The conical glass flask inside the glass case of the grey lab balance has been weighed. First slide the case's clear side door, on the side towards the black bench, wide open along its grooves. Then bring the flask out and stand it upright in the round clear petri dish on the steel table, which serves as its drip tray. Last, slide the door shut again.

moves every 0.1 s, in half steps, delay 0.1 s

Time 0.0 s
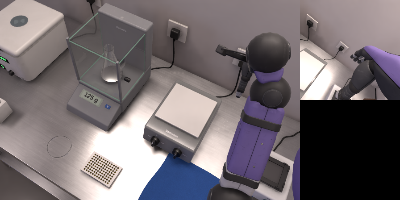C555 R569647369500600500552500585093t515490622i521603619m504605623r487605619l472601598e546657289

hold
Rm500499500
Ri498500500m500485501r500493502l500498501
Ri496500500m500461494r500464501l501481507
Ri495500500m501443477r501442485l504457503
Rm502450466r503440464l509440482
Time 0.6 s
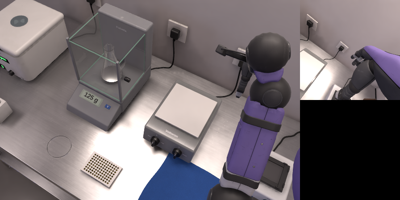C555 R569647369500600500552500585085t515490622i518603619m504576621r487582623l472589604e546657289

Rm502472471r504463462l509453467
Rr503485473
Rm501497494l502495488
Rt500501500i500499500r500499495l502498494
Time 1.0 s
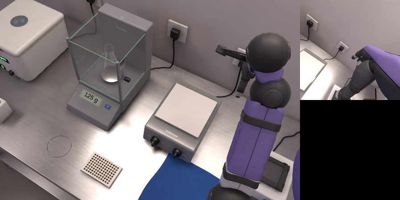C555 R569647369501600500552500585066t515490622i516603619m506537588r491532582l481534575e546657289

R490506502502500502500t500509500i499492502r500500497
R474516505507502505500t500512500i499490503
R450530507512504512500t500511500
R430544509517506517500t500511500i500493502
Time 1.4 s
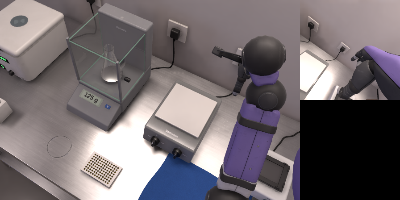C555 R566649370498600503553498585051t515500622i515595621m507536587r491532578l482532571e545659289

R413554512522506520500t500511500i500490502
R405560512524506522500t500510500i500489501
R400560510527506525500t500507500i500488501
R399562507527506527500t500505500i500488500
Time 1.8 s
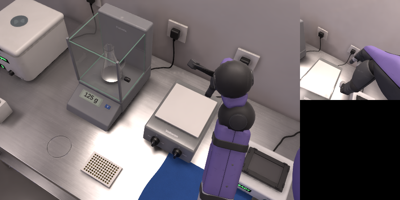C555 R548660373485597519557493582033t515512622i515583623m507536587r491532578l482532571e537671283

R401562504526504530500t500504500i500495500
R403562502526502530500t500504500i500497500
R405558501526500532500t500506500i500498500
R408556497526498532500t501504499i501490499m500500498r500499498l501500499
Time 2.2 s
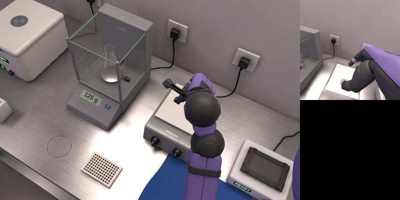C555 R527671374466587536561491579023t515518622i515575623m507536587r491532578l482532571e528684272

R410554496525496534500t500499500i500498500m499500500r500499500l500501500
R415552493523496534500t500502499i500498500
R419550491521494537500t501514497i501488498m500499498r500499497l501500498
R421548488521492537500t500502500i500502500m501500500r500501500l501500501
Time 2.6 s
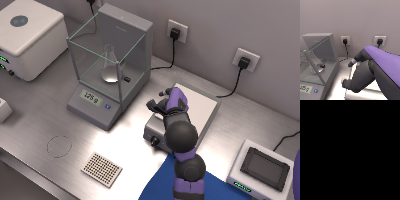C555 R509681374447570548561492579017t515521622i516570623m506536587r492531578l481533570e523694258

R426546487521492537500i499506500m500500501r500501500
R428542487521492535500i499509501
R430542485519492535500
R432540484519490535500
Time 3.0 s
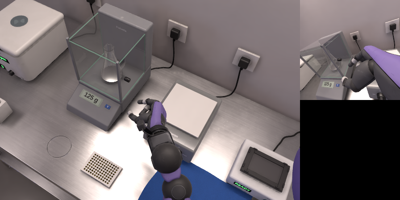C555 R493689371429547553558496582017t515522622i515573623m506536587r492532578l482532571e520701246

R432540482519490535500
R432538482519490535500
R440534483516492532500
R450528485513492526500
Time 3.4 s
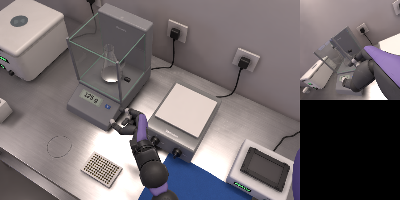C555 R479696368417522551552499585018t515522622i515573623m506536587r492532578l482532571e518703237

R470516489509496517500
R487508496504498509500
hold
hold
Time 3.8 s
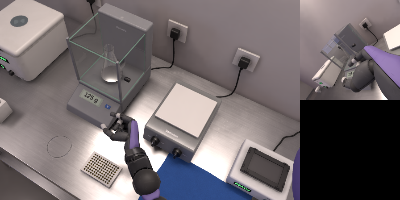C555 R473699366414510550550500587018t515522622i515573623m506536587r492532578l482532571e517704235

hold
B501500500
B509500500
B524500500
B540501500
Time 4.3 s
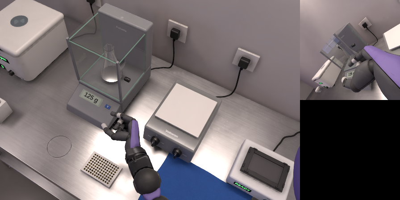C555 R474699367414510550550501587018t515522622i515573623m506536587r492532578l482532571e518704236

B553501501
B560501501
B562501501
B558501500
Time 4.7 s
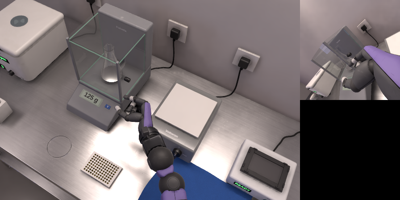C555 R485699386414510550550500587018t515522622i515573623m506536587r492532578l482532571e527704252

B549500500
B535500500
B519500500
hold
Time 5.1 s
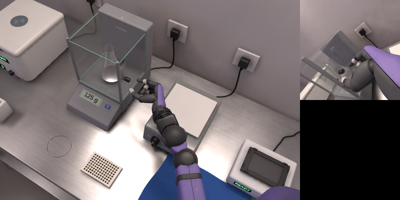C555 R494699402414510549550500587018t515522622i515573623m506536587r492532578l482532571e539704271

hold
hold
hold
hold
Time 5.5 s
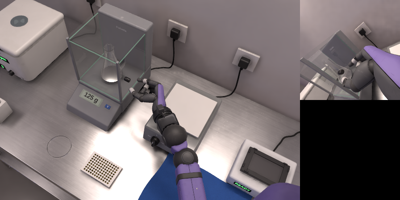C555 R494699402414510549550500587018t515522622i515573623m506536587r492532578l482532571e538704271

R498500500t500501500i500498500
R493498505t500510500i501490499
R484498513500502500500t500503500i500497500m500500499
R477498517t500507498i500493499m500499497r500499497l501500498
R475498517t500504500i500498500m501500500r500499500l500500501
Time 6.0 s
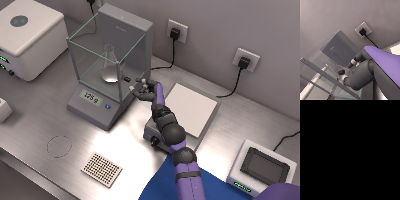C555 R493699403414510550550500587009t515528622i516567623m506536587r492532578l482532571e538704272

R478498514t500503501m500500501l500500501
R483500515t500502501i500499500
R495500517t499503500i500497499
R509498527t500503499r500500499
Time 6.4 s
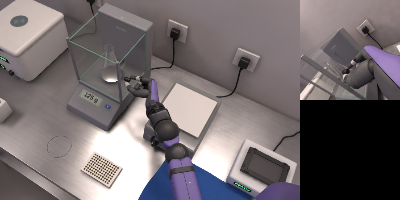C555 R488699406414510550551501586005t515531622i516565623m506536587r492531579l482532571e536703275

R521500539t501508498i501493499m500499497r500500497l501500498
R530500551t501511496i501490498m500498496r500499496l502499496
R535500559m500498496r500499496
R536500560500500498500t501512496i502489497m501498496r500499496l502499496
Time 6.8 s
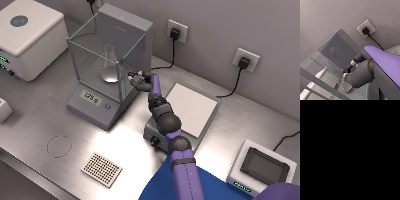C555 R492699413414510550551500586000t515534621i516560622m506535584r492531576l482532569e536700282

R535500559t501511497m501498496r500499496l501499496
R533500555t501510497i501492498m500499496r500499496l501499496
R526500542t501509497i501493498m500499496r500499496l501499496
R518500529m500499496r500499496l501500497
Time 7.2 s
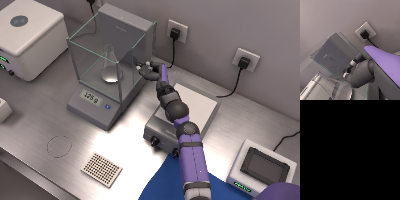C555 R499699425414511550550500586000t515535622i516560622m507533580r492529572l483530563e539695293

R512500518t501508498m500499496r500499496
R509500515t501510497i502490498m500499496r500499496l500501498
Rt501511496i502489497m500500497r500499496
R501500504t501512496m500500497r500500496l500501498
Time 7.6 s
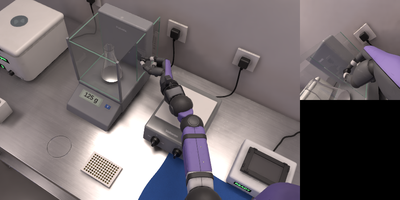C555 R502699430414511550550500586000t516534622i517559622m507531574r492528568l483530559e540692298

Rt500510497i500494499
Rt500508497i500496499m500501498
Rm500501499r499501498l501500501
R504492499t500504499i500498500r500500499l500500501
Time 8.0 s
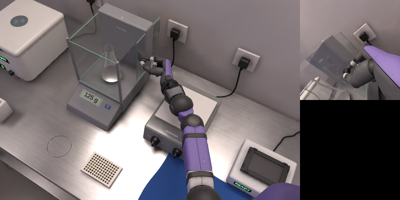C555 R502699430414511550550500586000t516534622i516559622m507532572r492528565l483531557e540692298

R509478494502502500500t500501500i501500500m500499501r500500501l500500501
R505466481503502504500t500499500i500501500m500499501l500500501
R488466459503500506500t501498500i500503501l501500500
R469478441506496509500t501491500i499510501m500501505r500500503l500500502
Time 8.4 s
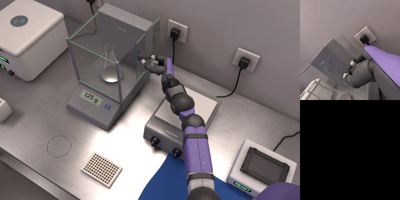C555 R503695429415510551551500586000t515533622i517559622m507532572r492528566l483531558e540693296

R455486431506496511500t500484500i499518501m500502509r499501505l500499506
R456492437506496511500t500482500i499519501m500502507r499501505l499501509
R462496450505496507500l500501505
R480498471505498505500m500501503r500501503
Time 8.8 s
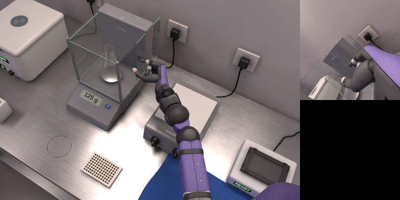C555 R494691415413502549549500587026t515516622i515579623m507533580r492529572l482531564e538700283

R492498487i500502500m500501503r500501503l500501502
R497500496m500501503r500501503
Rm500501503r500501503l500501502
Rm499502504r500501503l500501505
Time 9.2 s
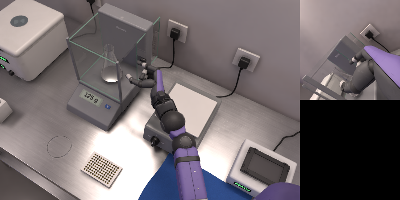C555 R492691412413500548548499587032t515512622i515582623m507535583r492530576l482532566e537701282

R498500502
R488500510500496500500l500500503
R473500519500494500500
R462498527500498500500
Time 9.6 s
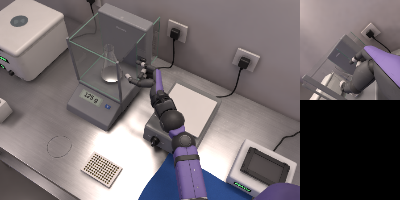C555 R491691413412500547547500588033t515512622i516583623m506536587r492531578l482532570e537700283

R459500530498504500500
R459502530498508500500
R460500528500510500500
R462498525500512498500
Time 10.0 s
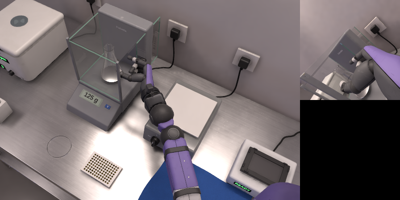C555 R483691419413500549549500587033t515512622i516583623m506536587r492531578l482532570e533697288

R464500525500512498500
R468500524500512500500
R472500524500510500500
R473500521
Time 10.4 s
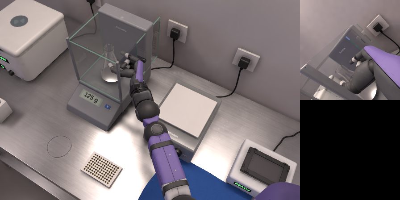C555 R476691424417500556556500583033t515512622i516583623m506536587r492531578l482532570e528694292

R476500523500504500500
R480500522
R482500522498500500500
R488500523498496500500
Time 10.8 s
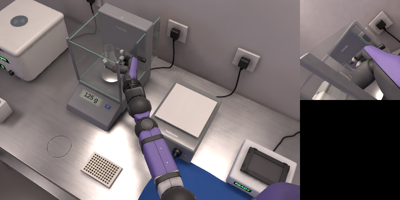C555 R471690429418500558558500582033t515512622i516583623m506536587r492531578l482532570e523691297

R492500524500494500500
R496500521500494500500
R495500517500494500500
R498500511
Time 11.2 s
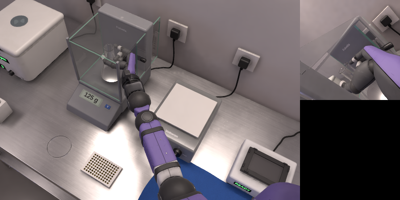C555 R469690433416500555555500584033t515512622i516583623m506536587r492531578l482532570e522687303

hold
hold
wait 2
Rt500509500i500494500
Rt500512500i500490500
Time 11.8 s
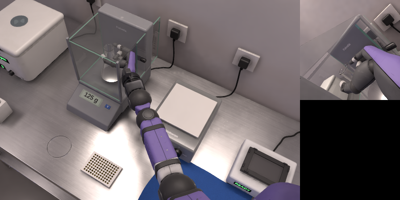C555 R469690434416500554554500584032t515512622i516582623m506536587r492531578l482532570e523685304

hold
Ri500493500
Rt500503500i500493500
Rt500503500i500494500
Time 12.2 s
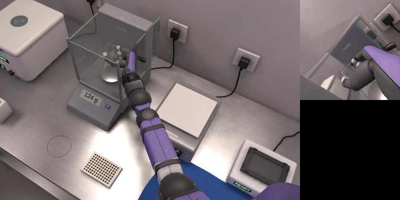C555 R469690434416500554554500584016t515523622i516571623m506536587r492531578l482532570e523685304

Rt500499499i500492499r500500499
Rt500506497i501487498m501499496r500499496l501499497
Rt501514495i502482496m501498496
Rt501517495m500498496r500499496l502499496
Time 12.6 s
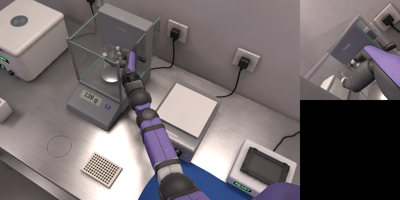C555 R469690434416500554554500584016t515521622i515567623m506536585r492531577l482532569e523685304

R500496500500498500500t501518496i502484497m500498496r500499496l502500496
R500488498i502485497m500498496r500499496l502500496
R497480494500496500500m500499496r500499496l501499496
R492482487500492500500t502516496m500499496r500499496l501499496
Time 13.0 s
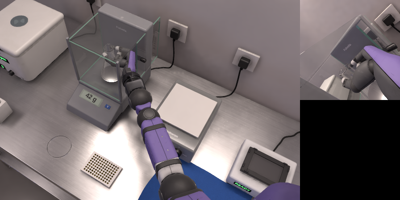C555 R469689434415500553553500585014t514521622i515565623m507533580r492530572l484531563e523686304

R494488479500490500500t503516496m500499496r500499496l500499496
R503492473500490500500m500499496r500499496
R511494470m500499496r500499496l500500498
R521498472i502487497m500499496r500500496
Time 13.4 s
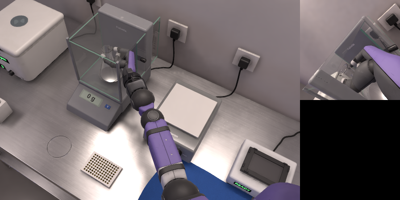C555 R469687428412500547547500588014t515520622i515564623m507532574r492528568l483530559e526689300

R529500472
R536500475t502518495m500500497r500500497l500501499
R540500474500502500500t502520495r500500497
R542498476
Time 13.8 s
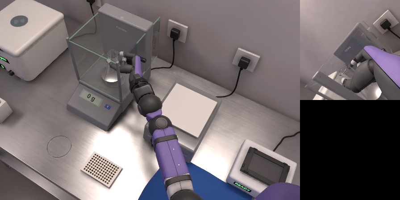C555 R476687423412500548548501588013t515521622i515566623m507532571r492528565l483531557e530694294

R546498473t502518496i502485497m500501499
R548498475502502500500t502516496
R552500472
R553500470
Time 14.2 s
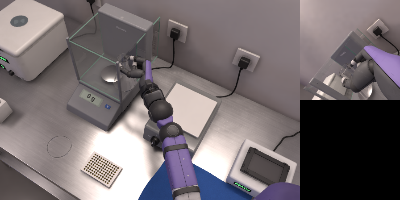C555 R484687418413500549549500587013t515521622i515566623m507533570r492528564l483531556e533697289

R557498467
R558500461
R551500448
R540502430500502500500
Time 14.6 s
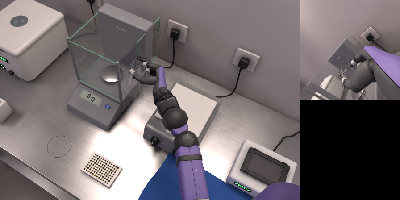C555 R496687411413500549549500587014t515521622i515565623m507533570r492528564l483531556e538700282

R513504414500504500500
R480506404
R448508406
R423512417500496502500
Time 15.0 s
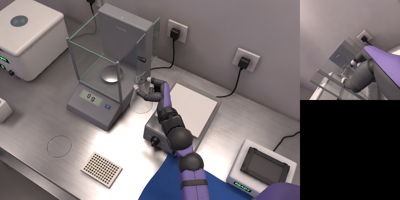C555 R497688394414501551551500586014t515521622i515565623m507533570r492528564l483531556e539705266

R406516434500494502500
R399518448500492500500
R393522459500492500500
R390528468500492500500
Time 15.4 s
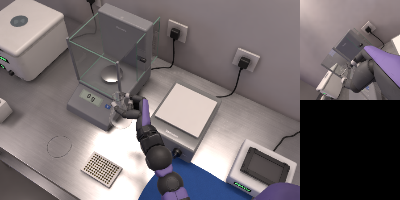C555 R475692379412501547547500588014t515521622i515565623m507533570r492528564l483531556e538707254

R389530472
R391532473500496500500
R391536471500496500500
R391538473500496500500
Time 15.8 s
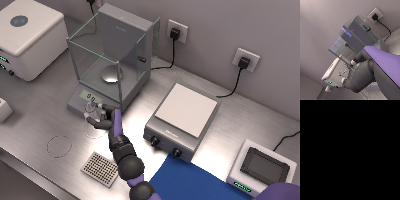C555 R456698374410500544544500590014t515521622i515565623m507533570r492528564l483531556e535707256

R395538471
R401536472500498500500
R414534473500498498500t503516496i502486497
R429528479500498498500
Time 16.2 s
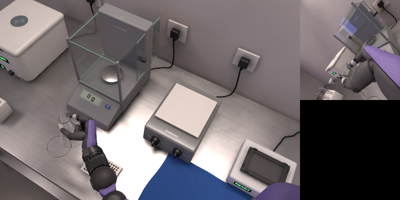C555 R435705368410500543543500590014t515521622i515565623m507533570r492528564l483531556e526705261

R448522483500498500500
R463516489500498500500
R478510492
hold
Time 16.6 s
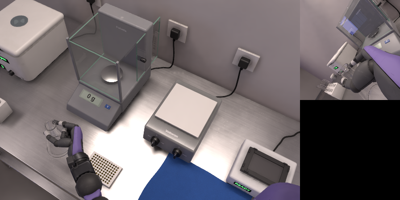C555 R425709365409500542542500591014t516520622i515565623m507533570r492528564l483531556e520703263

hold
R500500502
hold
hold
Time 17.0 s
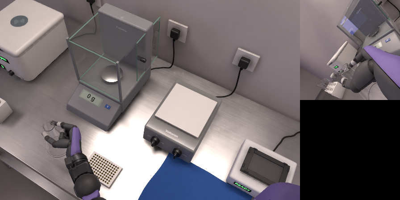C555 R424710365409501541541500591014t516520622i515565623m507533570r492528564l483531556e519703263

R499502504
R497506507
R497508505
R498508502t502517495
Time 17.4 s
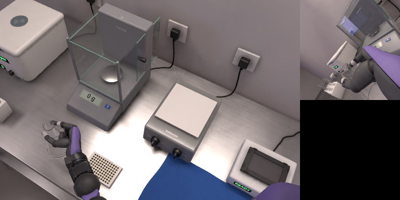C555 R424710365409500541541500591014t516520622i515565623m507533570r492528564l483531556e518703264

R500510500
R500508500
R500510500
R500510500
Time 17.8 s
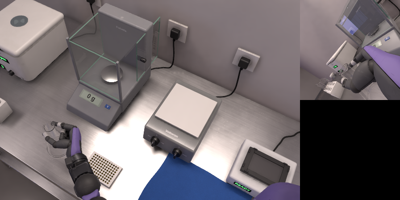C555 R424712365409500541541500591014t516520622i515565623m507533570r492528564l483531556e518703264

R500510500
R500510500
R500500500
Rt500517496i502487497
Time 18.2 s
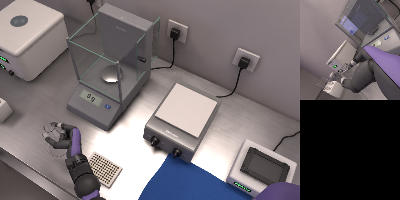C555 R424713366409500541541500591014t517520622i516564623m507533570r492528564l483531556e518703264

hold
Rt500518495
hold
hold
R500500498500502500500t500513497i501489498
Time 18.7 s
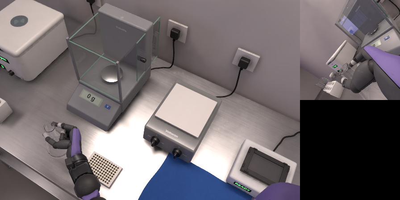C555 R424713366409500541541500591014t516521621i516565623m507533570r492528564l483531556e518703264

Rt500504499i500496499
R500500498500504500500t500499500i501500500r500499500
R500500500500504500500t500498500i500502500r500501500
R500500498500506500500t500497500i500503500r500501500
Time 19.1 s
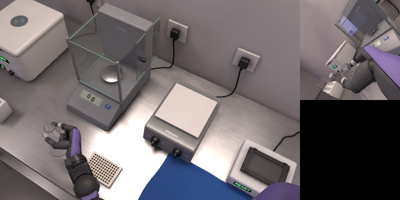C555 R424713365410500543543500590015t516519621i515566623m507533570r492528564l483531556e517703264

R502500498t500496500i500504500r500500499
R513498492500504500500t500491500i500513500m500500506r500500503l500500506
R526496487500506500500t500495500i500513500m500501506l500500505
R537494479500506500500t499499500m500502508r499502509l500501509
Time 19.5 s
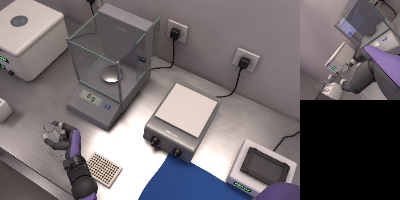C555 R425713365411500546546500589024t516514622i516573623m507533571r492528565l483531558e517703263

R540492476500506500500m500503509l500501505
R546492473500506500500m500502508r499501504
R550492474m499502507r500501503l500501502
R567488488i499500500r500501503l500501502
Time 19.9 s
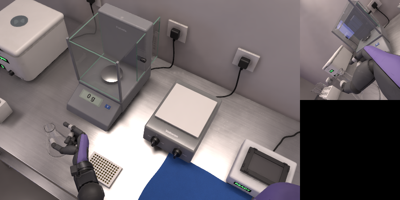C555 R434711360413501550550500587031t515513622i516582623m507535583r492530574l482532565e526706257

R586484504502500500500r500501503l500501502
R596480525502500498500m500500501l500500504
R595478541r500500501l500500504
R594478556500500498500
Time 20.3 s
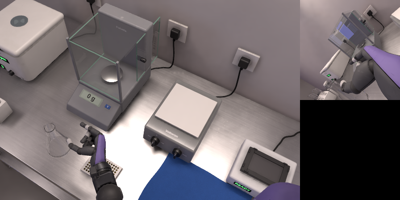C555 R451708362413502550550499587031t515513622i515582623m506536586r492531577l482532569e537707251

R593480562500502498500
R589482565498502498500
R586482567498502498500
R587482571499504496500
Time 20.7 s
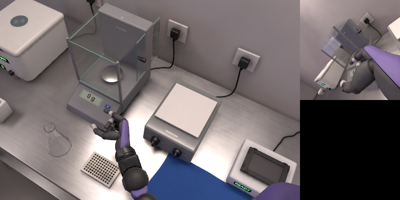C555 R467705373414503551551499586031t515513622i515582623m506536587r492531578l482532570e538707251

R585484574
R581488576500502498500
R580490579498502498500
R578490581497502496500
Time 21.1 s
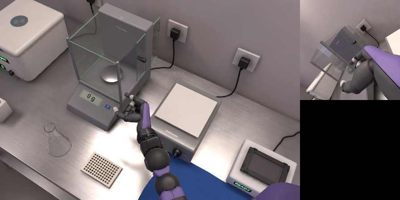C555 R484702388415505552552498585031t515513622i515582623m506536587r492531578l482532570e538707258

R575492584
R571492588498500498500
R564492592498498498500
R554490592495498497500
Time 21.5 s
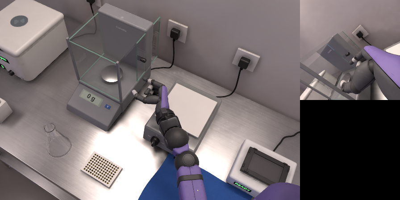C555 R499700405415507552553499585031t515513622i515582623m506536587r492531578l482532570e539704272

R543490588495498497500
R527490568
R515494548498498498500
R504498522
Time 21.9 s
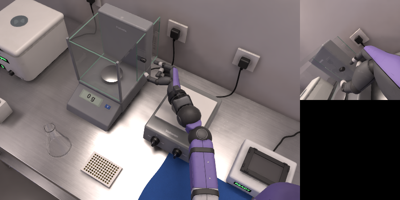C555 R508698422414509551551500586031t515513622i515582623m506536587r492531578l482532570e542697289

R502498510
hold
hold
R500500500
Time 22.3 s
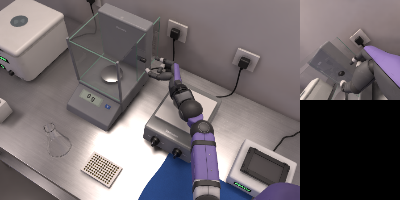C555 R509698425414510550550500586031t515513622i515582623m506536587r492531578l482532570e543695293

R494502503500502498500t500507500i500495500
R485504509t500511500i500491500
R476502515i500491500
R475502517t500506500i500493500
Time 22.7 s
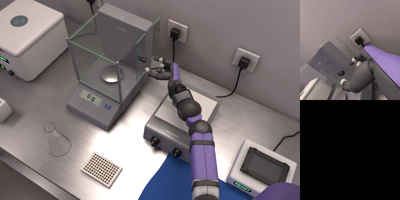C555 R508698425415511551551500586023t515519622i515577623m506536587r492531578l482532570e542695293

R477500517i501488499
R476502513t500503500i500492499
R478500504t500509500i500494499
R480500490t500509500i500499500
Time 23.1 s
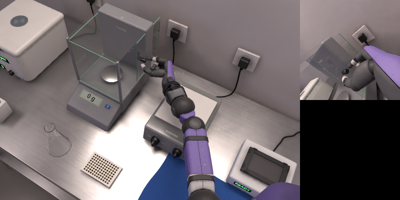C555 R503698429415510551551500586011t515525622i515565622m506536587r492531578l482532570e540693297

R478500471t500504500i500503500
R473502454t500501500i500504501
R467500445t500502499i500499500m500500499r500500499l501500500
R462502440t501507498i501492499m500498496r500499496l501499497
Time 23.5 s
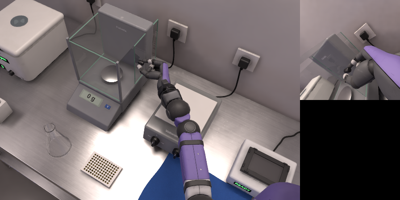C555 R498698424415511551551500586005t515532622i515567623m506536587r492531578l482532570e538696292

R465500441t501510497i501488498l502499496
R465500441t501508497i501491498m500498496r500499496l502499496
R470500451t501511497i502489498m501498496r500499496l502499496
R479500463m501499496r500499496l501499496
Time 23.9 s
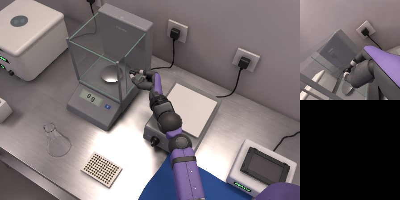C555 R491698412415511551551500586000t516536621i516562622m506534583r492530575l483531566e536701280

R488500478m500499496r500499496l501499496
R494498489t500509497i501491498m500499496r500499496l501500497
R497500494t500507498i500494499m500499496r500499496l500500497
R497500496t500504499i500496499m500499496r500499496l500501499
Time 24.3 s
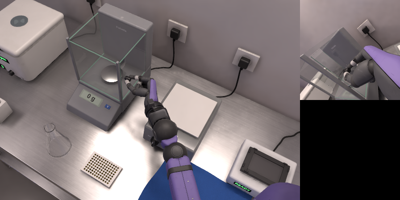C555 R488698406415511551551500586000t516536621i516562622m507532577r492529570l484530561e536703275

Rt500503499i500498499m500501498r500500497
R497500496t500502499i500499500m500501501r499501499l500501503
Ri500499500m500501504r499501502l500501504
R497500496t500503499i500497499m500501505l500501505
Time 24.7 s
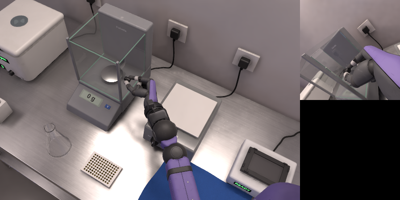C555 R488698406415510551551500586000t515536621i516563622m507533575r492529568l483531560e536703275

Rt500507498i501492498m500500502l500500502
Rt501510497i502488498m500500497r500500496l501500499
Ri502487497m500499496r500499496l501500497
Rm500499496r500499496l501500497
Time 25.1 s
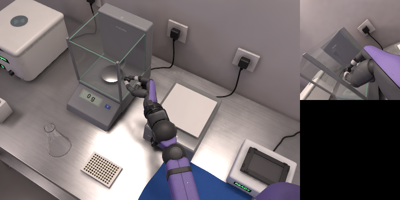C555 R487698406415510551551500586000t515538621i516564622m507533578r491530570l483531562e536703275

Ri502488497m500499496r500500496l501500497
R502500498t501506497i501492498r500500497l500500499
R513498492t500502499i500497499m500500501r500500501l500500501
R527496483t500499500i500501500
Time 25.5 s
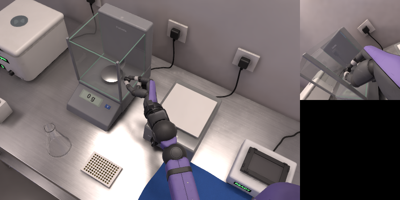C555 R487698406415510551551500586000t516538621i516564622m507532572r492529566l483531558e536703275

R547494471t500498500i500501500
R560494464t500496500i500503500
R572492460t500486501i500511501m500500504r500501503l500501504
R576492459t500480501i500516501m500500506r500502505l499501505
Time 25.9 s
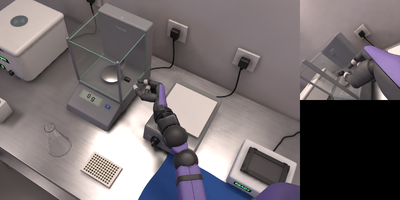C555 R497697400415511551551500586000t515534621i516566622m507532575r492529568l483531559e538705269

R562494464i500511500m499503509r500502505l499501505
R542496476m499503507r499502504l500501504
R520498488r499501505l500501505
Rm500501503r500500504l500501505
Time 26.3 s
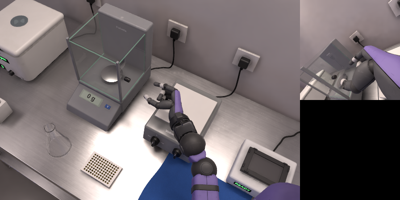C555 R508696394415511551551500586026t515516622i516579623m506535584r491531575l482532566e542706263

Ri499501500m500501502r500500502l500500502
Rl500500501
Rl500500501
hold
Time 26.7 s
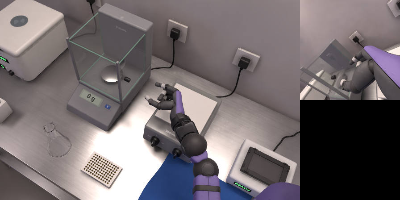C555 R509696393415511551551500586028t515515622i515580623m506536586r491531578l482532569e542706262

hold
Rl500500501
hold
hold
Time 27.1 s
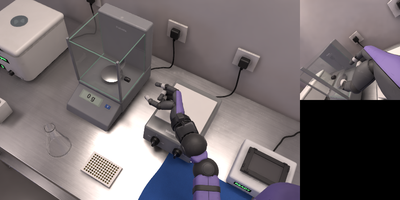C555 R509696393415511551551500586028t515515622i515581623m506536586r491531578l482532570e542706262

done
